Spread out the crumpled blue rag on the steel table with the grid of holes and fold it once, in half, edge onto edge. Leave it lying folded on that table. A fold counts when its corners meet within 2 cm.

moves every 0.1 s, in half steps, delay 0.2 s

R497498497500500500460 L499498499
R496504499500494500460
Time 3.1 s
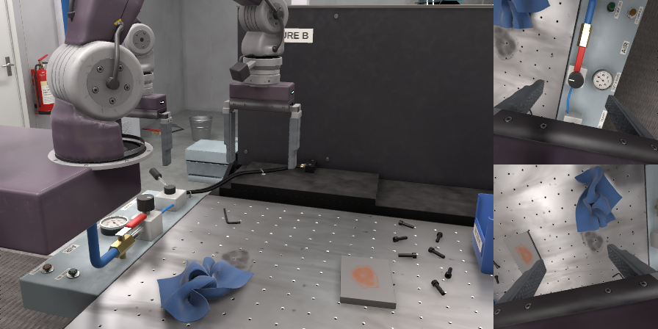C518 R505572464500600500404500529110e469460434 L439584506500600500404500529110e399477475

R493516499500484500460
R489532497500468500474 L496500499
R484548496500452500500
R480558494501444499500
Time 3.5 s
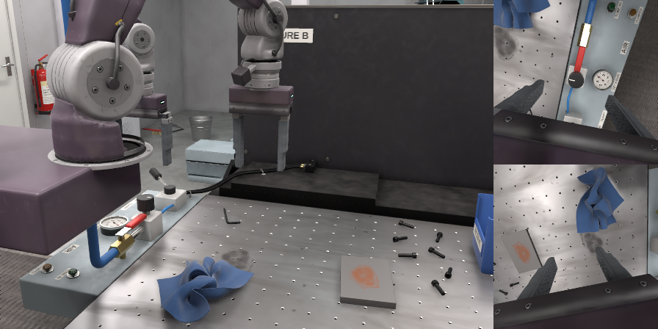C518 R505575464500600500402500517048e471461436 L439584506500600500404500529110e399478475

R480560494501440499500
R480560494501440499500
R480560494500440500500
R480562494500438500500
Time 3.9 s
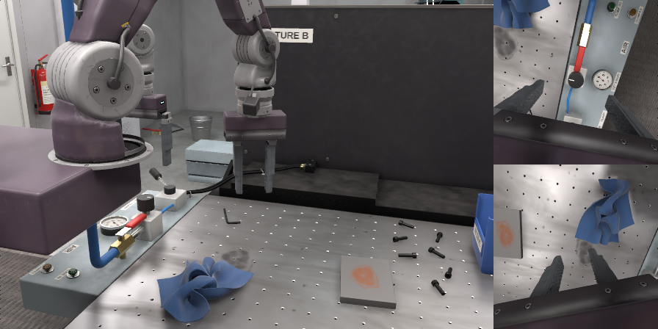C518 R501589463500600500403500475046e476466441 L439584506500600500404500529110e399478475

R482562493501438499500
R482562493501440499500
R482560496500440500500
R482560496500440500500
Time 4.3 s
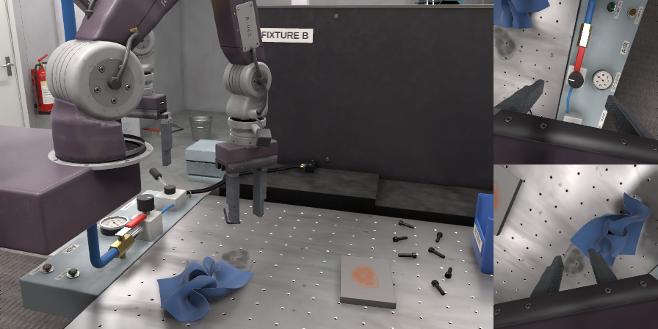C518 R498603462500600500424500435046e483474449 L439584506500600500404500529110e399478475

R480560494501440499500
R483550494501450499500
R487534496500464500500
R494518497500480500500
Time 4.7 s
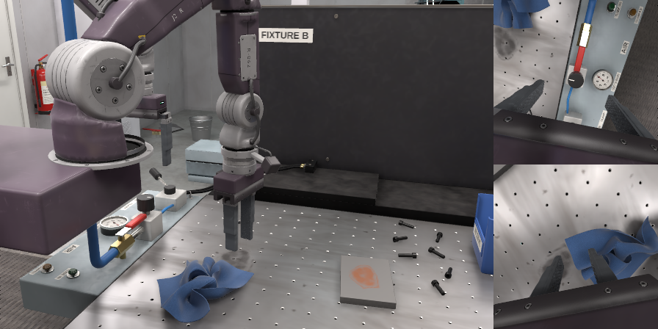C518 R494615461500600500457500410046e488484455 L439584506500600500404500529110e399477475

R496506499501492499500
hold
hold
R497498497
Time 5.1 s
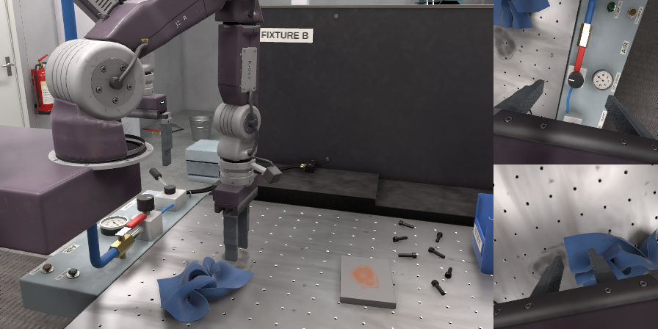C518 R494618461500600500466500406046e489486457 L439584506500600500404500529110e399477475

hold
R499502499
R499512499
R497524500
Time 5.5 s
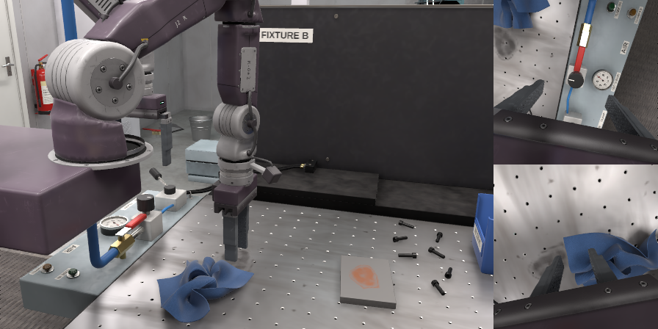C518 R494618461500600500466500406046e489486457 L439584506500600500404500529110e399478475

R499538501
R500546500
R500542500
R499530499
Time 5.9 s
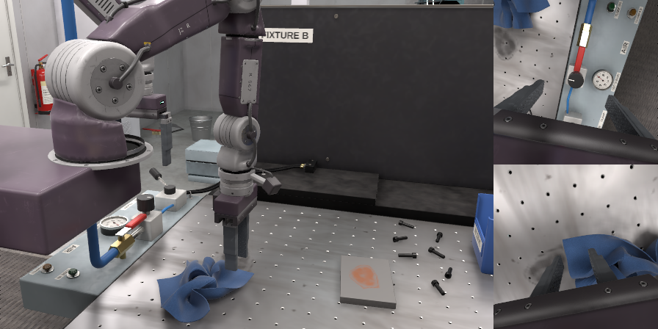C518 R494626462500600500466500406046e492494460 L439584506500600500404500529110e399478475

R497518500
R497510500
hold
R499506499
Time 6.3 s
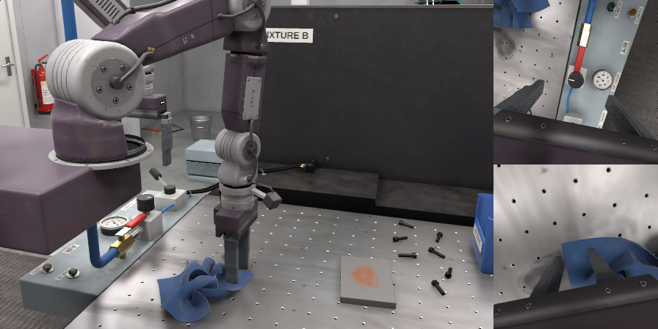C518 R494631462500600500466500406046e493499461 L439584506500600500404500529110e399477475

hold
hold
hold
R499504499503500500460
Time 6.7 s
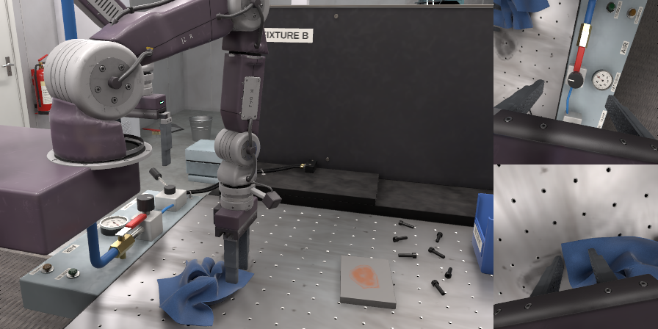C518 R494631462500600499466499406046e493499461 L439584506500600500404500529110e399478475

R499504499503500500460
R499506499501500499460
R500506500501500499493
R499506499501500501495
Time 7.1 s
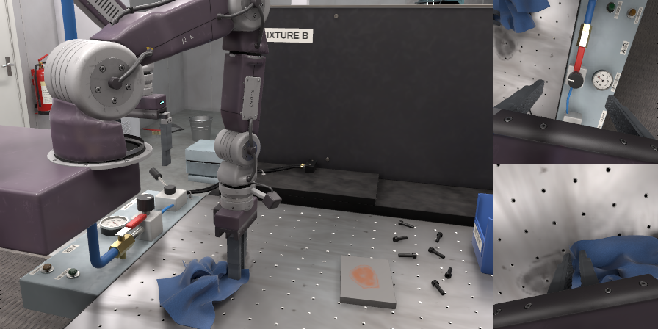C518 R494631462500600500466500406004e493499461 L439584506500600500404500529110e399478475

hold
R499506499500500500500
hold
hold
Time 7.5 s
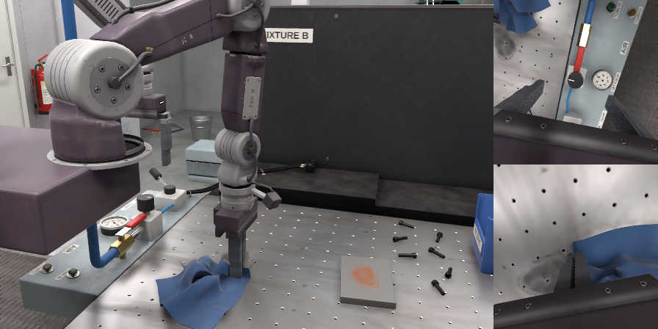C518 R494631462500600500466500406003e494499461 L439584506500600500404500529110e399478475

hold
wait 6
R494502514
R490496530500498500500
R483488554500496500500
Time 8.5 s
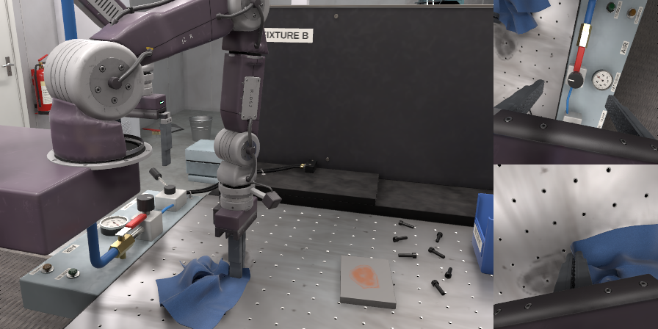C518 R494630462500600500466500406003e493499462 L439584506500600500404500529110e399478475

R478478574500494500500
R478476585500492500500
R485478589500492500500
R493484592500492500500
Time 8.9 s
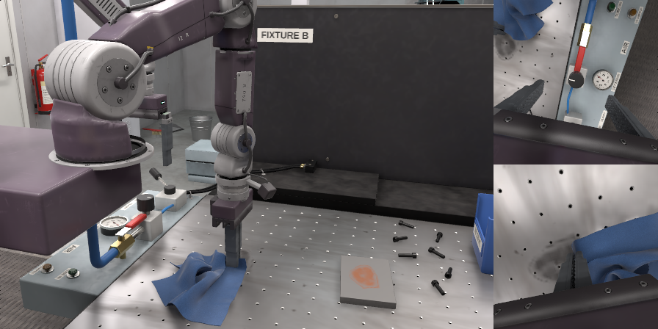C518 R491629472500600500468500405003e486497466 L439584506500600500404500529110e399478475

R503490590503490500500
R524496580503486500500
R546498568503484500500
R565500536501486501500
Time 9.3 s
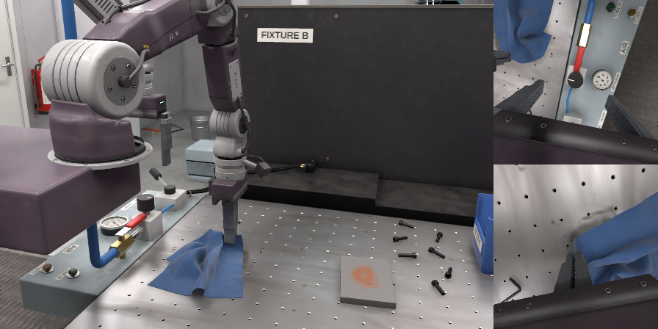C518 R490625494500600499476499403003e478499473 L439584506500600500404500529110e399477475

R578500507499486499500
R579502480490486499500
R573506463482488499500
R556508463479492499500
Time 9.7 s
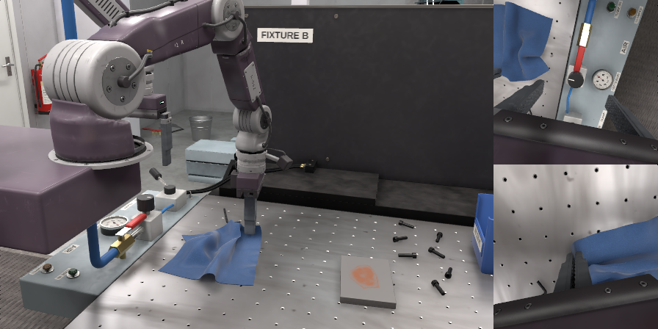C518 R505626500499600498487498401003e486506471 L439584506500600500404500529110e399477475

R535506473480496497500
R515502484
hold
R497498497499498499500
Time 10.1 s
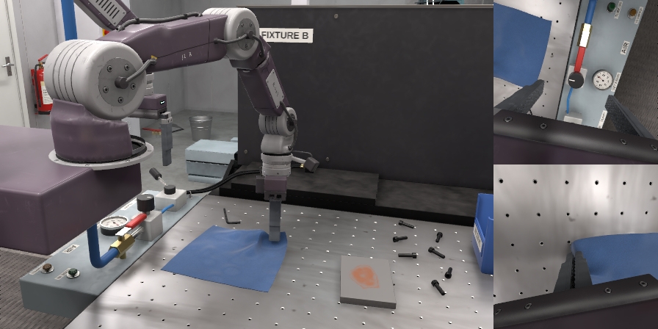C518 R516627494499599485492485402003e489513470 L439584506500600500404500529110e399477475

hold
hold
R499498499500500500540 L499498499500500500460
R499498499500500500540 L499498499500500500460
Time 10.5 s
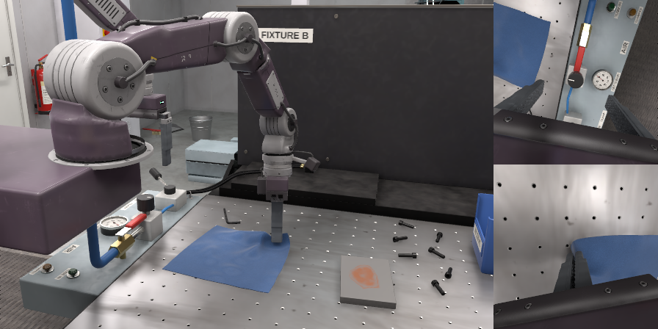C518 R516627493500599484492484402003e489513470 L439584506500600500404500529110e399477475

R497498497500500500536 L496498499500500500460
L496498499500500500460
L496498499501500499468
hold
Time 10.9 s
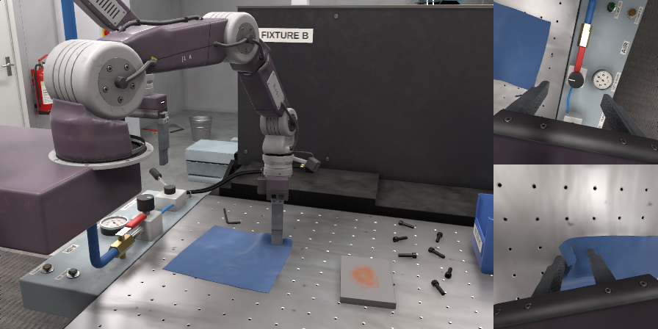C518 R516627493500599484492484402047e489513470 L439584506500600500404500529068e399477475

L499500499500500500500
hold
R497498500
hold
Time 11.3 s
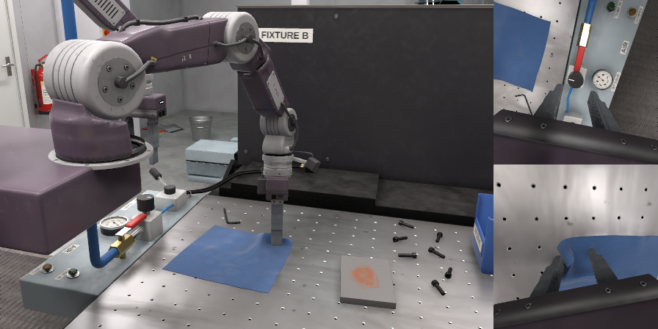C518 R516627493500599484492484402047e489513470 L439584506500600500404500529046e399477475

R497494500 L501502496499494499500
R499488499 L507506493499484496500
R497478497 L518516487499470493500
R497466497 L532526481496456490500
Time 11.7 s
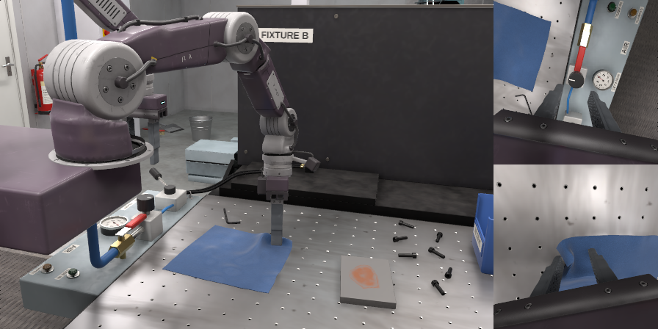C518 R516627494500599484492484402047e489513470 L440585506500600499404501526046e399478475

R497462494500502500500 L541532479491446489500
R497464492501504499500 L544534479490442487500
R496470482503508497500 L544536479490440487500
R493476470507512496500 L544536479489440489500
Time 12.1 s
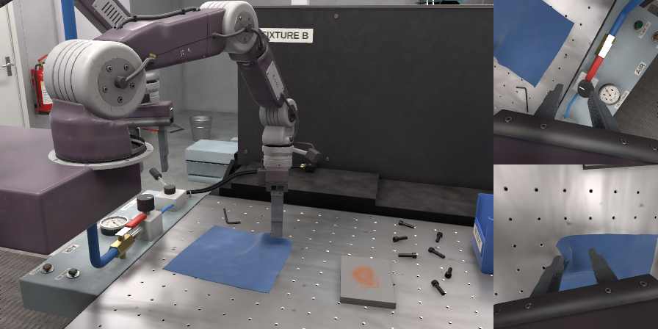C518 R516621493500599484491484402047e488506469 L447591502507600496400507493046e403482476

R491480463508516494500 L544534479486440489500
R493480462508518494500 L545534477486440489500
R493482462507516496500 L545534477484442490500
R493482462507516496500 L545534477482442490500
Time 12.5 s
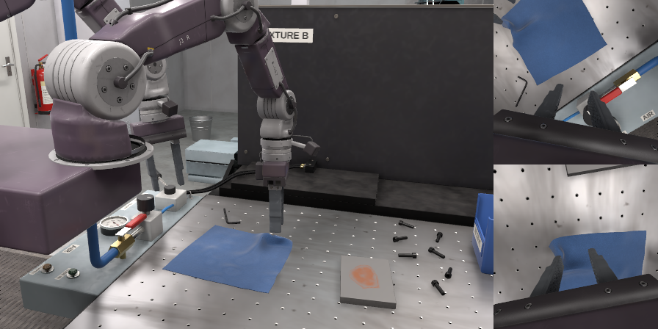C518 R515616488502599488483489402047e488498465 L456598498515599493411511456046e406487476

R493484462507516496500 L545534480482442490500
R493484462507516496500 L544534481482442490500
R493484468507514496500 L538530481483450492500
R494488475506510497500 L528520486486464494500
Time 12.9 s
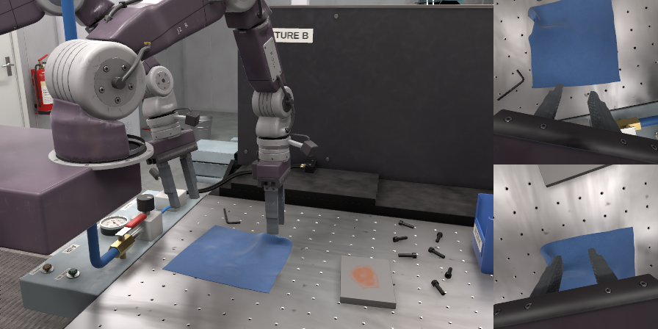C518 R514613479505600495470496405047e489489459 L467607494526596489443506418046e412496477

R496492484501506499500 L514510491490478496500
L506504497
hold
R497498500500500500500
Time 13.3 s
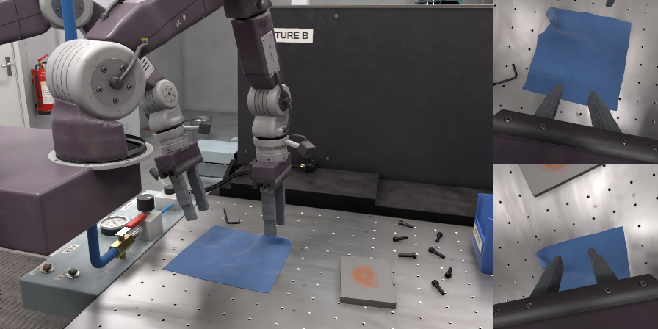C518 R514611475506600498463500407047e489486456 L472611491531594487463500407046e413500477

hold
R497498497
hold
R497496497 L497496497
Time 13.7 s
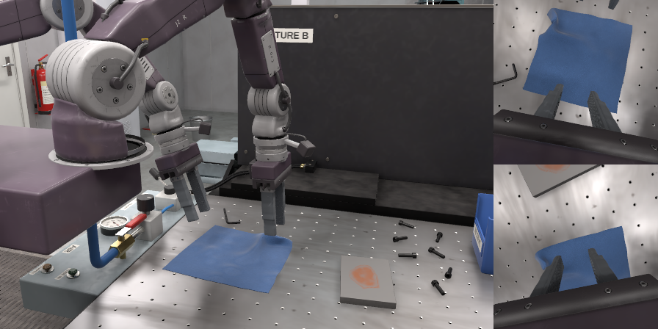C518 R514611475506600497463500407047e489486456 L472611491532594487463500407046e413500477

R496496496 L494496497
L494496497
hold
hold
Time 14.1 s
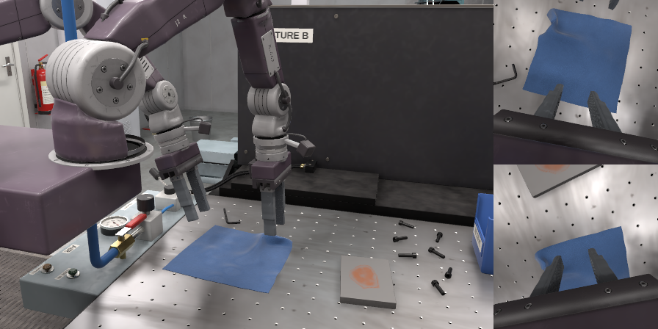C518 R513611474506600497463500407047e489485456 L472611491532594487463500407046e413499477

hold
R496516499501500501500 L497516497
R493536499501500504500 L496534496
R492558500504498507500 L496556496
R492572500504498510500 L494570497500498500500
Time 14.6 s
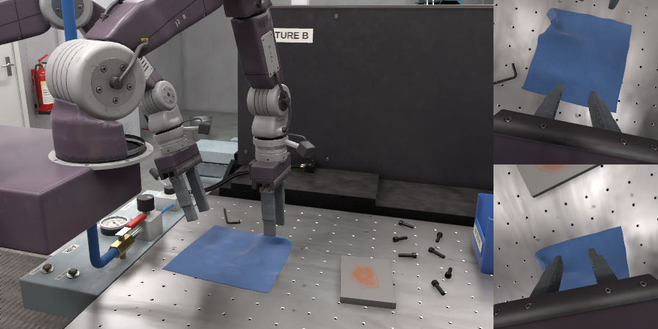C518 R513613474505600498463500407047e490488457 L472613491532594487463500407046e414502477

R494568500 L494566497
R496552499503500503500 L496550499
R496532499 L496532499
R496516496 L496518496
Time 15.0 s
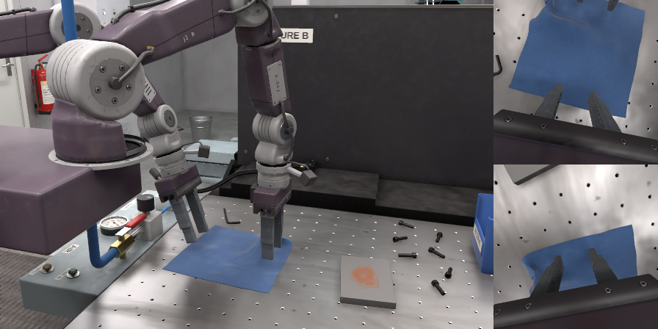C518 R512626475500600499464499407047e495498459 L471625490531594487464499407046e416511478

R494506489 L494506489
R491504480 L489504480
R487504468 L484504468
R484504456 L480504458500500500500
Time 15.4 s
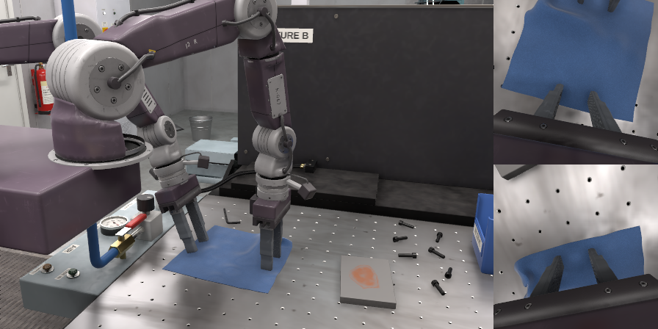C518 R511630473500600501464501407046e497502459 L471630489532594488464500407046e417514478

R484504459 L481504459
R487504470 L484504470
R491504483 L490504484
hold
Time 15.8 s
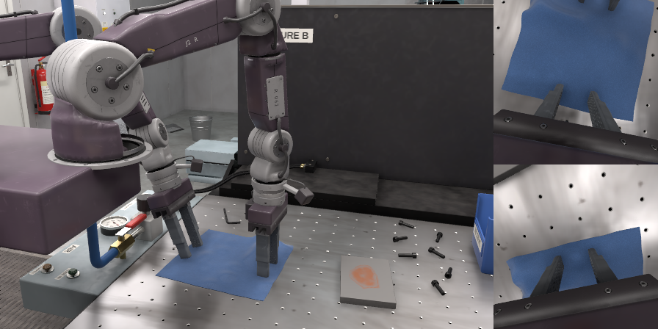C518 R509630466500600501464501407046e498500457 L468630482532594488464500407046e418510475

hold
hold
R497502500500500500490 L496504496500500500490
R497502500500500500490 L497504497500500500490
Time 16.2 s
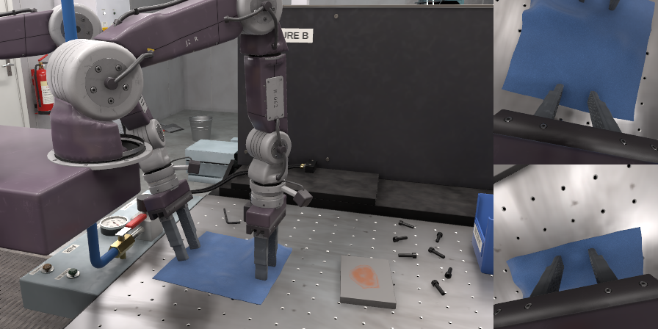C518 R509630465500600500464500407046e498500456 L467630481532594488464500407046e418510475

R497504500500500500490 L497504497500500500490
R497504500500500500490 L497504497501500501490
R497502500500500500490 L497504497501500501490
R499502499499500501490 L499504499499500501490
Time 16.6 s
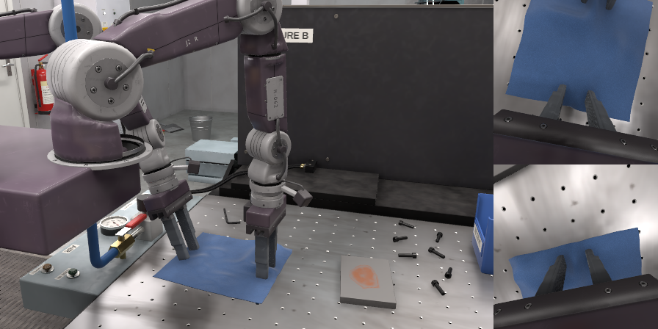C518 R509630465500600500464500407037e498500456 L467630481532594488464500407036e418510475

R499504499499500501490 L497504500500500500490
R497504500500500500490 L497504500500500500490
R497504500500500500490 L497504497500500500492
R496502499500500500492 L499504499500500500492
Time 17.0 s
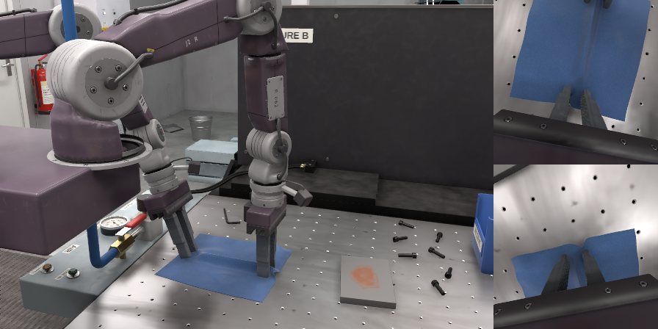C518 R509630465500600500464500407017e498500456 L467630481532594488465501407016e418510475

R496502499500500500492 L499504499500502500492
L496504499500502500495
R499504499
hold
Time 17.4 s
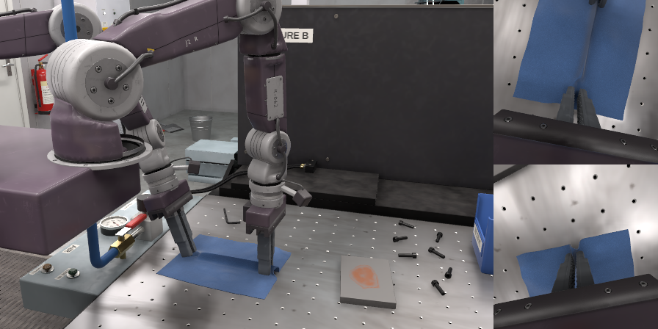C518 R509630465500600500464500407007e498500456 L467630481532594488464501407008e418510475

hold
hold
hold
hold
hold
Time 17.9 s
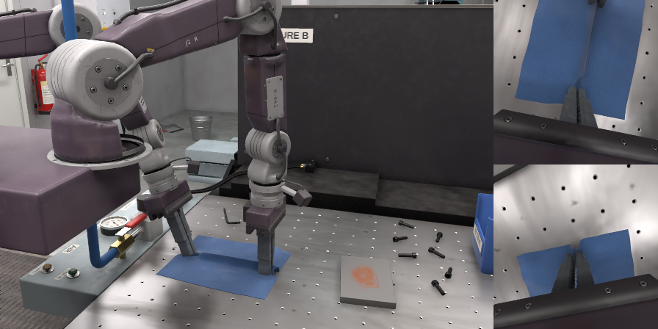C518 R509630465500600500464500407007e498500456 L467630481532594488464501407002e418510475

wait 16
L497504497499500501500
hold
hold
hold
hold
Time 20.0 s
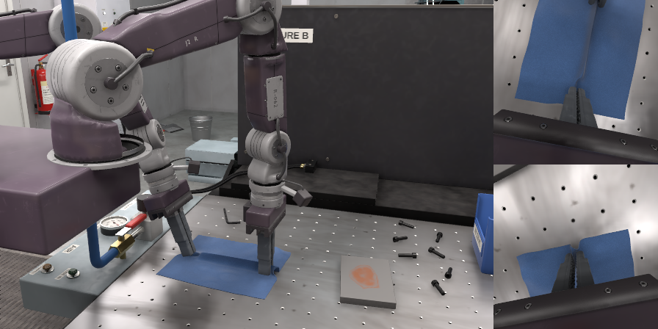C518 R509630465500600500464500407007e498500456 L467630481532594488464500407002e418510475

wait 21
R496490496494500503500 L496492493496500501500
R494474489490500504500 L493476487490500504500
R491450480482500507495 L491452480482500507500
R484432470473502510500 L486434472473498510500
R483424463466506512500 L481428465466496514500
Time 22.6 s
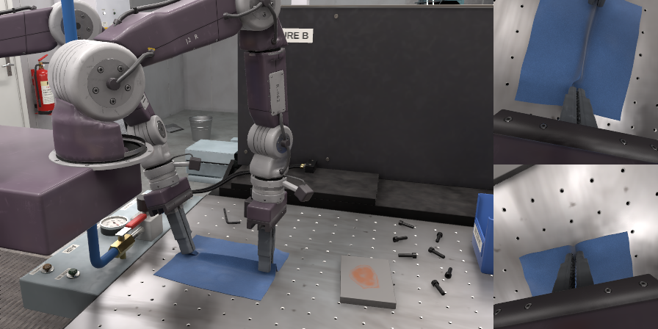C518 R508626463497600493465493407006e496496456 L467625479530594481464493407002e417506475

R481426459462508513500 L480430461459492519500
R483432458456512513500 L479434456455488523500
R483440458455516512500 L481440456453486524500
R484454465462514507500 L484454465461490520500
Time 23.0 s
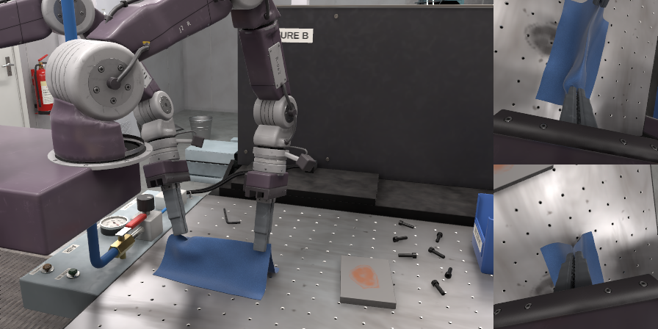C518 R505612456489595472462470413003e492490456 L464612472522590462471468410002e414502477

R489468475472510506500 L487468476472494514500
R491482486 L491482486484496507500
hold
hold
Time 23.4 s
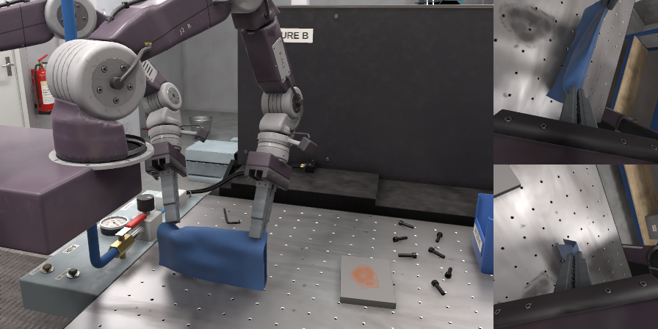C518 R503604450481585451457448426003e491492459 L461603466514580442483444419002e413504480

R497498497499500499500 L497500497
hold
hold
hold
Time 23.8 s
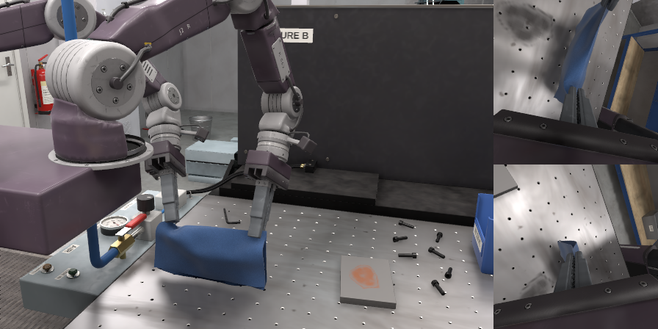C518 R503603450481585451457448427003e491492459 L461603466514580441483444419002e413505480

hold
hold
hold
hold
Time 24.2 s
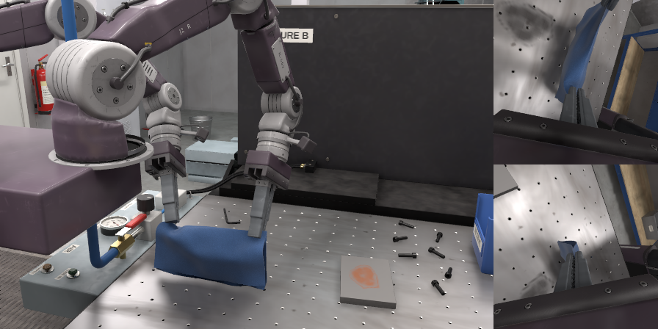C518 R503603450481585451457448427003e491492459 L461603466514580441483444419002e413505480

hold
hold
R500500503 L499500504
R509510525 L507508524
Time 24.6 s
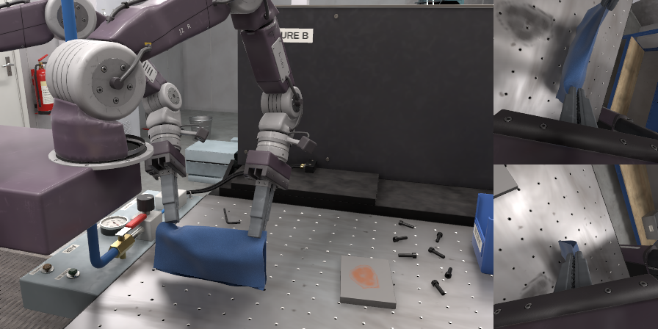C518 R503603450481585451457448427003e491492459 L461603466514580441483444419002e413505480

R519522552501500501500 L519520552
R527536578507496501500 L529538579506504494500
R532550590516490498500 L534552590515508487500
R530562586528484497500 L530564583528514480500
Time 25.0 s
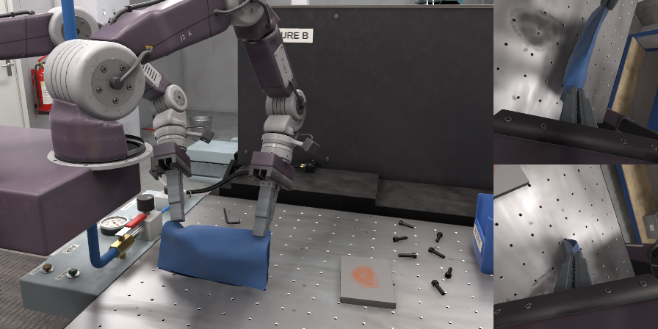C518 R507608460481585452458448425003e492500463 L465608476514580442481445419002e413517484

R526568571537482494500 L526568571538516476500
R522564558540486491500 L522564558538510479500
R519556549537494488500 L519556549535504484500
R516536544528498489500 L517536545528502489500
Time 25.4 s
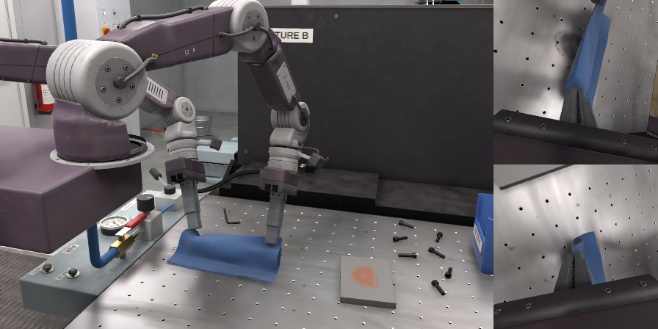C518 R513622476488594469466466412003e493509466 L471622492521589459467467412002e413529486

R513518538520500491500 L513518538521500493500
R507506524511500494500 L507506524513500496500
R501500507506500497500
L499498499501500499500
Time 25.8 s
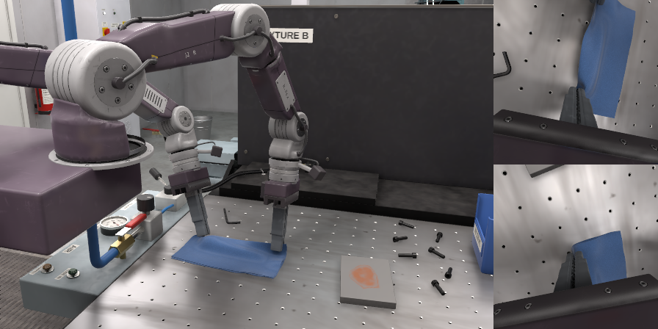C518 R516627483493598483465482408003e493510466 L474627499525593472465482408002e413531485

hold
hold
hold
R497498500500500500527 L496498499500500500528
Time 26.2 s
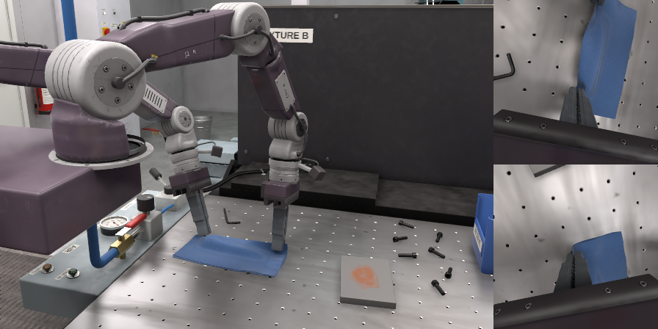C518 R516627483494599484465483408003e493509465 L474627499526593473465483408002e413530485

hold
L497498497
hold
hold
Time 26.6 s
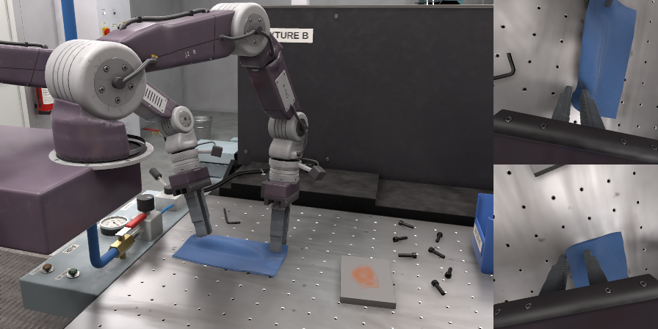C518 R516627483494598484465483408030e493509466 L474627500526593473465483408030e413530485

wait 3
R497492500 L497492500
R499480504 L499478504
R503460503503500503500 L497460506503502500500
R511444497509500506500 L489442503506504500500
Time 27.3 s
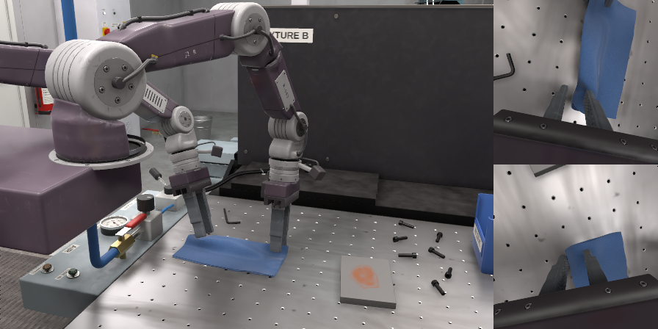C518 R516627484494598484465483408030e493509465 L474627500526593473465483408030e413530485

R521438479514502511500 L477434492511508500500
R531442457523502520500 L460436478521512501500
R538448442528502525500 L446440466525516503500
R539454435531504528500 L440444461525518506500
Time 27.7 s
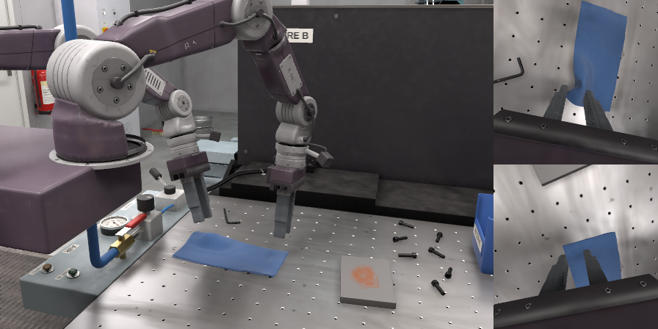C518 R520615482488599491465488407030e497499457 L472615500525594478461489409030e413509483

R532462445528504525500 L447454465523518506500
R521474462520502517500 L460468475516514504500
R510486479511500508500 L476484487509508503500
R501494493 L487494496
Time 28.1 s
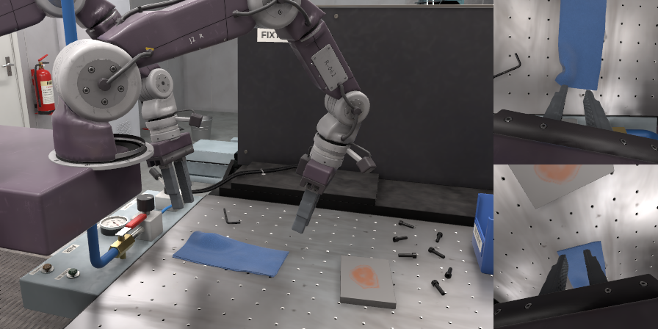C518 R528607469470594513464501407030e507498441 L461604493521597492451504413030e409490475

R499498499501500501500 L494498500500500503500
hold
hold
hold
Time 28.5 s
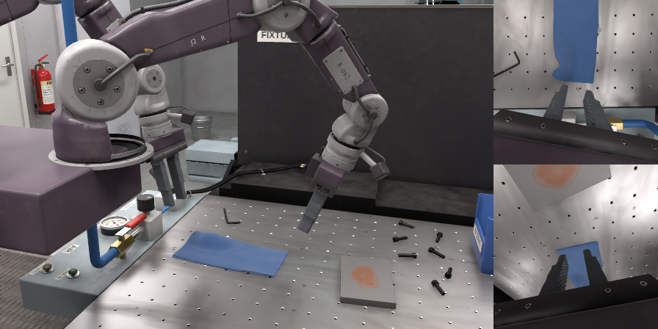C518 R529606468467593516464503407030e508499439 L459603492520598494449505414030e409489474

hold
L506510500500498500470
L518524501501498501500
L535544501501496504500
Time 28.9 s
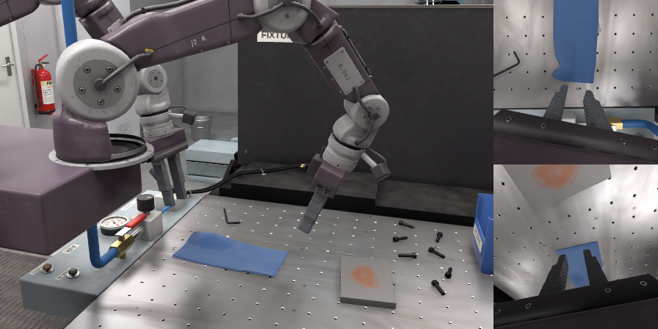C518 R529606468467593516464503407030e508499439 L459603492520598494449505414030e410490474

L548556500500492506500
L551560500500492506500
L542558503501494504500
L525550503
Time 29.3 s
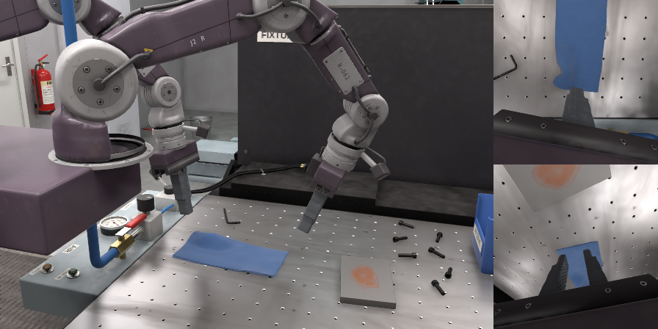C518 R529606468467593516464503407030e508499439 L466612492516598495452503413000e415500474

L511540503501498499500
L504534504
L503532506
L501526504
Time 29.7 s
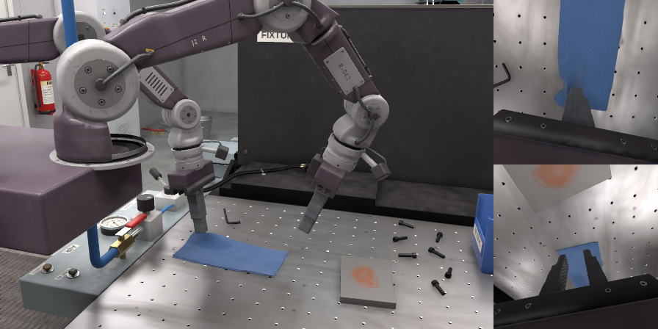C518 R529606468467593516464503407030e507498439 L473624493514599495454502411000e420516474

L501516501
L500506500
hold
hold
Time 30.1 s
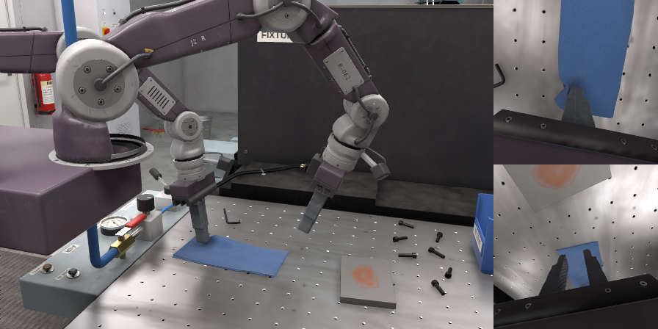C518 R529606468467593516464503407030e508499439 L474629494514599495454503411000e420521474

R487506504499500496500 L496498499
R476518510494500492500
R461534520491500486500
R448546530490500482500
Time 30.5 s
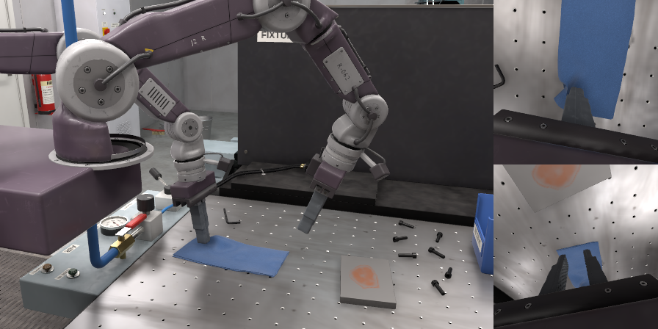C518 R528606468468593516464503407030e507498440 L474629494514599496454503411000e420521474

R441554534490500479500
R439556533489500477500
R449552526490500482500
R462546519494500486500
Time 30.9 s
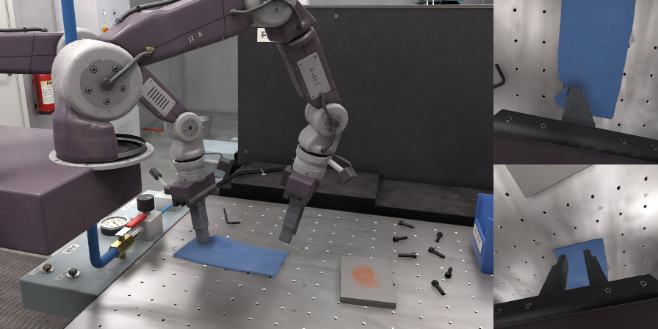C518 R517618475481598508464500407030e500497452 L474629494514599496454503411000e420521474

R479538510497500492500
R490530504
R496522499
R499514499
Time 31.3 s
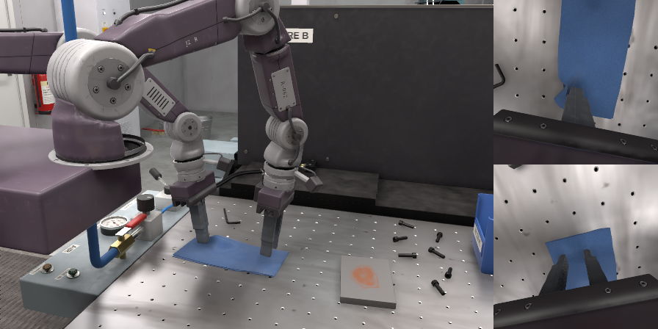C518 R510627479490599503464499407030e497502459 L474629494514599496454503411000e420521474

L492500503
L486500506
L480500511
L473500516
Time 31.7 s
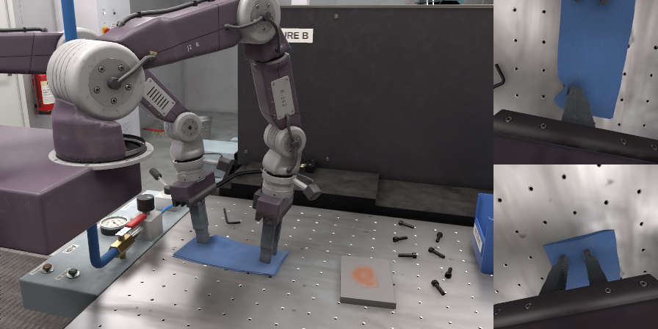C518 R510630479490599503464500407030e497504459 L473629494515599496454503411000e419520475

L472500520
L472498520
L468498519
L468494516
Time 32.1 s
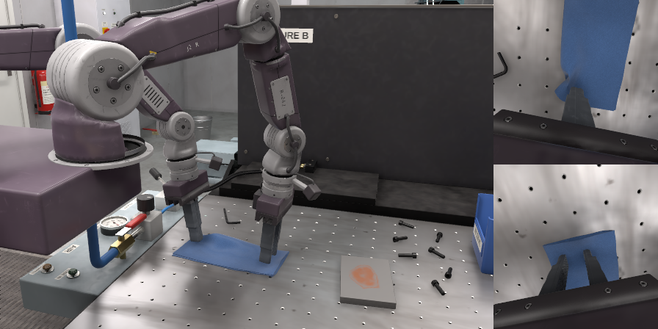C518 R510630479490599503464500407030e497504459 L468629498515599496454503411000e417518478

L469480511
L475464506500500497500
L480444494
L486426483499504496500
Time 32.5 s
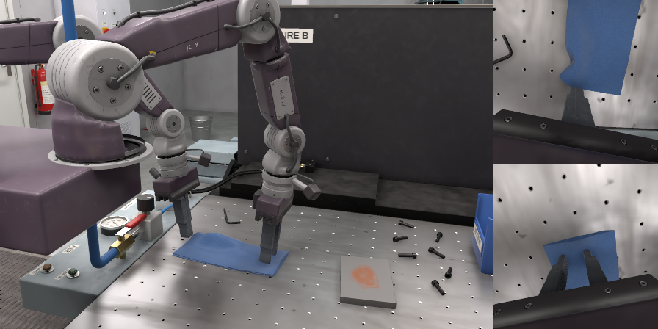C518 R510630479490599503464500407030e497504459 L462627501515599496454503411000e415511481

L493416473499506496500
L497418469499508496500
L498434470500508497500
L498452479499506499500
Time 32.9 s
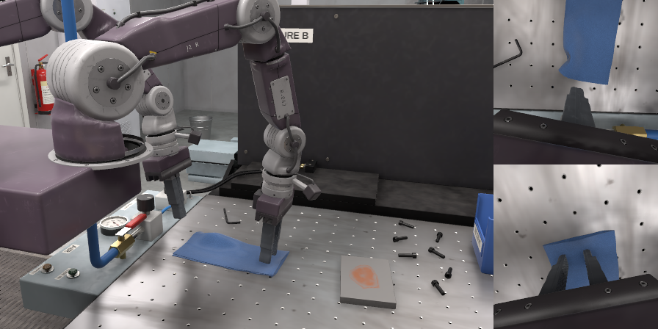C518 R510630479490599503464500407030e497504459 L460611498519598495452505412000e411495477

L499474487
hold
hold
hold
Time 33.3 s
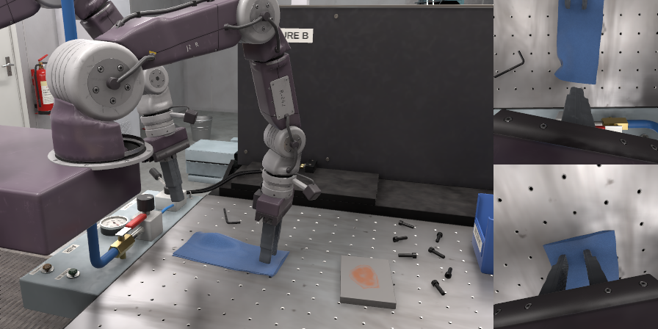C518 R510630479490599503464500407030e497504459 L460603494520598494449505414000e409490475

hold
L506510503503498503500
L516526510504498504500
L527546518507496510500
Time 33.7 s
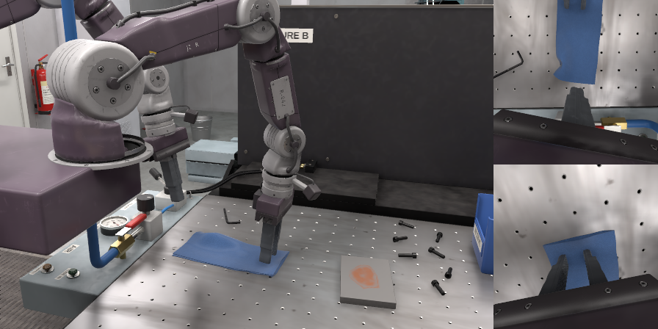C518 R510630479490599503464500407030e497504459 L461604495519598495449505414000e410491475

L537562525509492514500
L541568527510492513500
L538566524510492510500
L526556517507494507500
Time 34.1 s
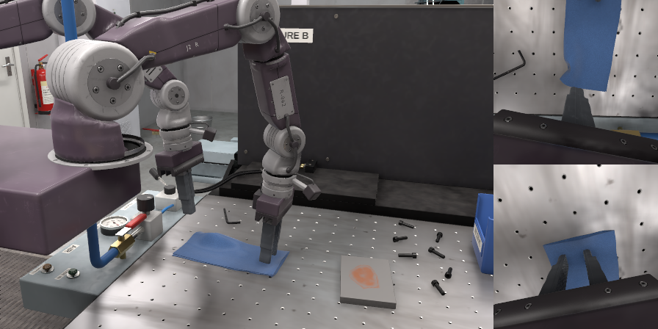C518 R510630479490599503464500407030e497504459 L468616499510600500452505412000e417508475

L511546508
L503538506503500500500
L501532504
L500522503
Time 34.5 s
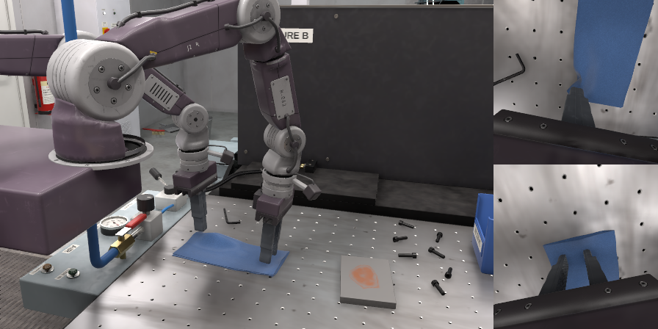C518 R510630479490599503464500407030e497504459 L472627502506600503454505411000e420524475

L497514500
L493506501
L489502503
L483500506
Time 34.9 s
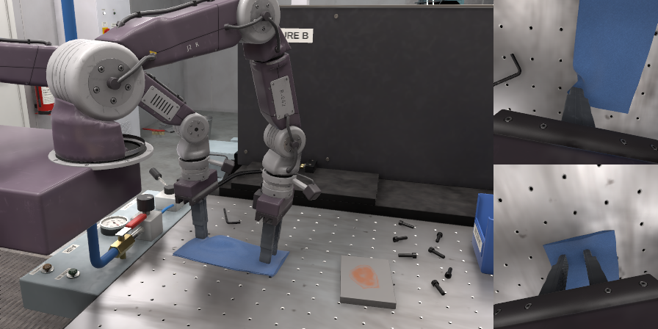C518 R510630479490599503464500407030e497504459 L472630502506600503454506411000e420528475

L479500507
L479500507
L483498506
L490484504
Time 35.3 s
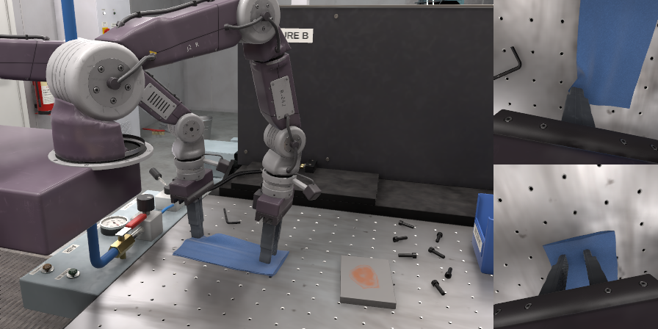C518 R510630479490599503464500407030e497504459 L468630504506600503454506411000e419524477

L494466500
L493442490499502496500
L486424480496504493500
L474412469491506489500
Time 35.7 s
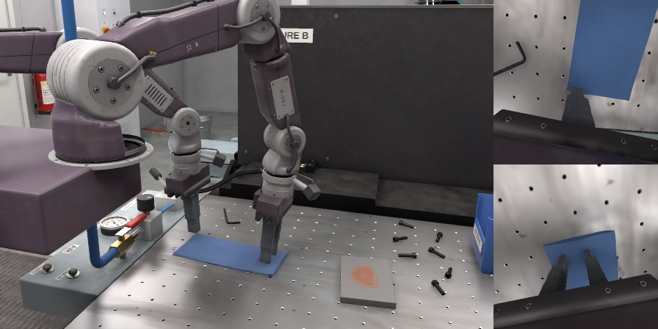C518 R510630479490599503464500407030e497504459 L467624504508600503454506411000e418516477

L469412461489508486500
L470426465489508486500
L476446473491506489500
L487470485
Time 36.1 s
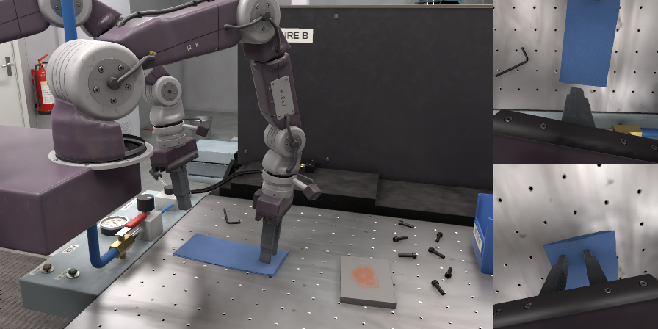C518 R510630479490599503464500407030e497504459 L462607497518598497450506413000e411494476

hold
hold
hold
hold
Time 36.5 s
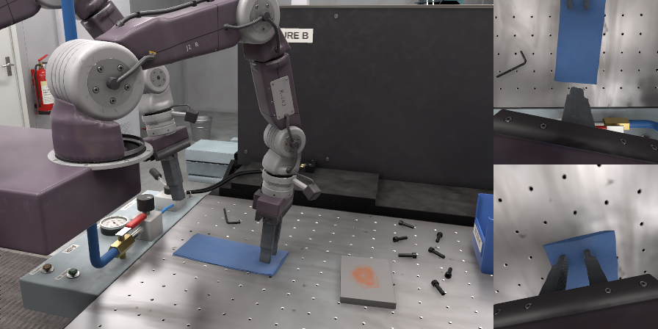C518 R510630479490599503464500407030e497504459 L460603496520598495449506414000e409490475

hold
R497488497 L497496497500502500540
R499470499 L497494497500502500540
R504446496500500503500 L497492497500500500540
R513430490501500504500 L496488499500500500540
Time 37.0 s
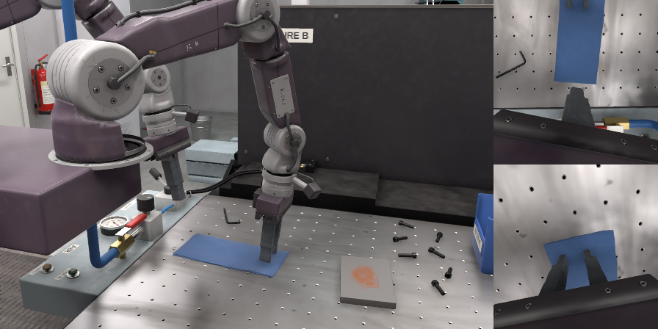C518 R510627479490599503464500407030e497502459 L461603495519598494449505414005e409490475

R525422483503500508500 L496486499500500500514
R538422479503500514500 L497484497
R544426476504500516500 L499486499
R544434476504500516500 L500486500
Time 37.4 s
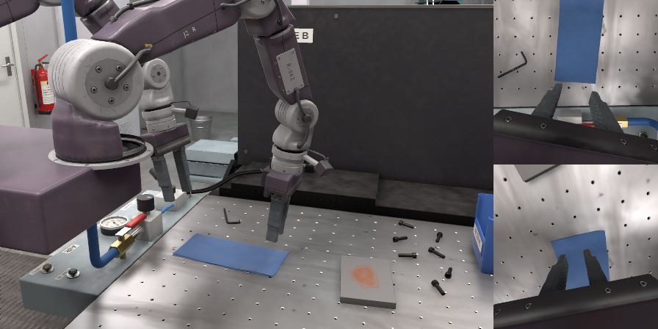C518 R516612476484599505464499407030e498492451 L460600495519598494449505414050e408489475

R532448481504500513500 L497490500
R521464487503500508500 L496492499
R508482494
R500492497
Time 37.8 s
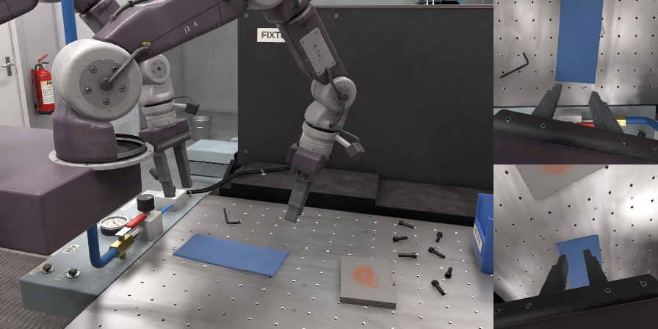C518 R523601472476597508464499407030e500490445 L460598495519598494449505414050e408487475

hold
R499498499
hold
L499498499
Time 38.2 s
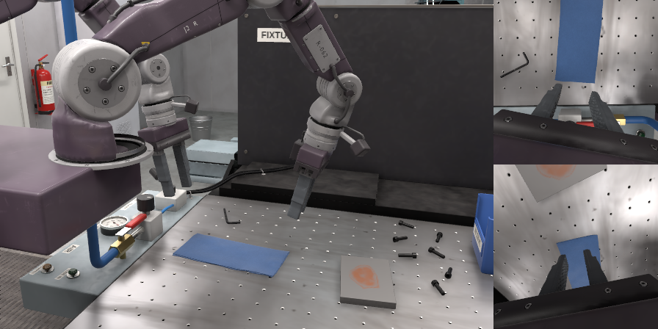C518 R524601472475597508464499407030e501490444 L460598495519598494449505414050e408487475

hold
hold
hold
hold
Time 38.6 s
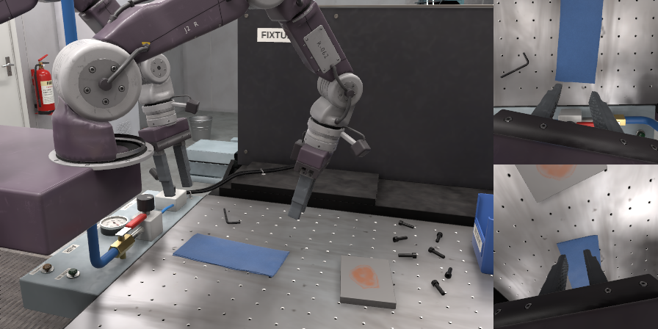C518 R524601472475597508464499407030e501490444 L461598495519598494449505414050e408487475

hold
hold
hold
hold
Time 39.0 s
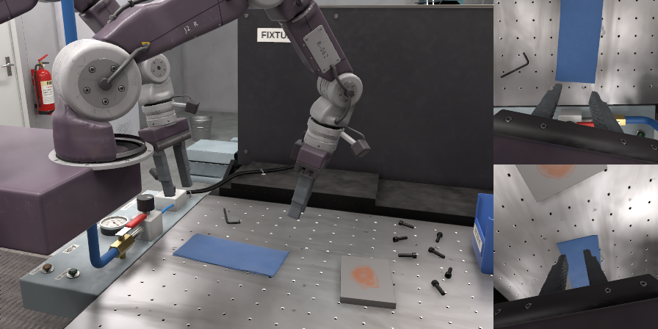C518 R524601472475597508464499407030e501490444 L460598495519598494449505414050e408487475

hold
hold
hold
hold
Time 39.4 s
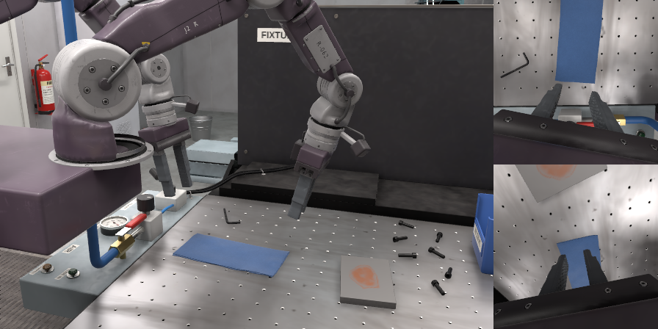C518 R524601472475597508464499407030e501490444 L460598495519598494449505414050e408487475

done
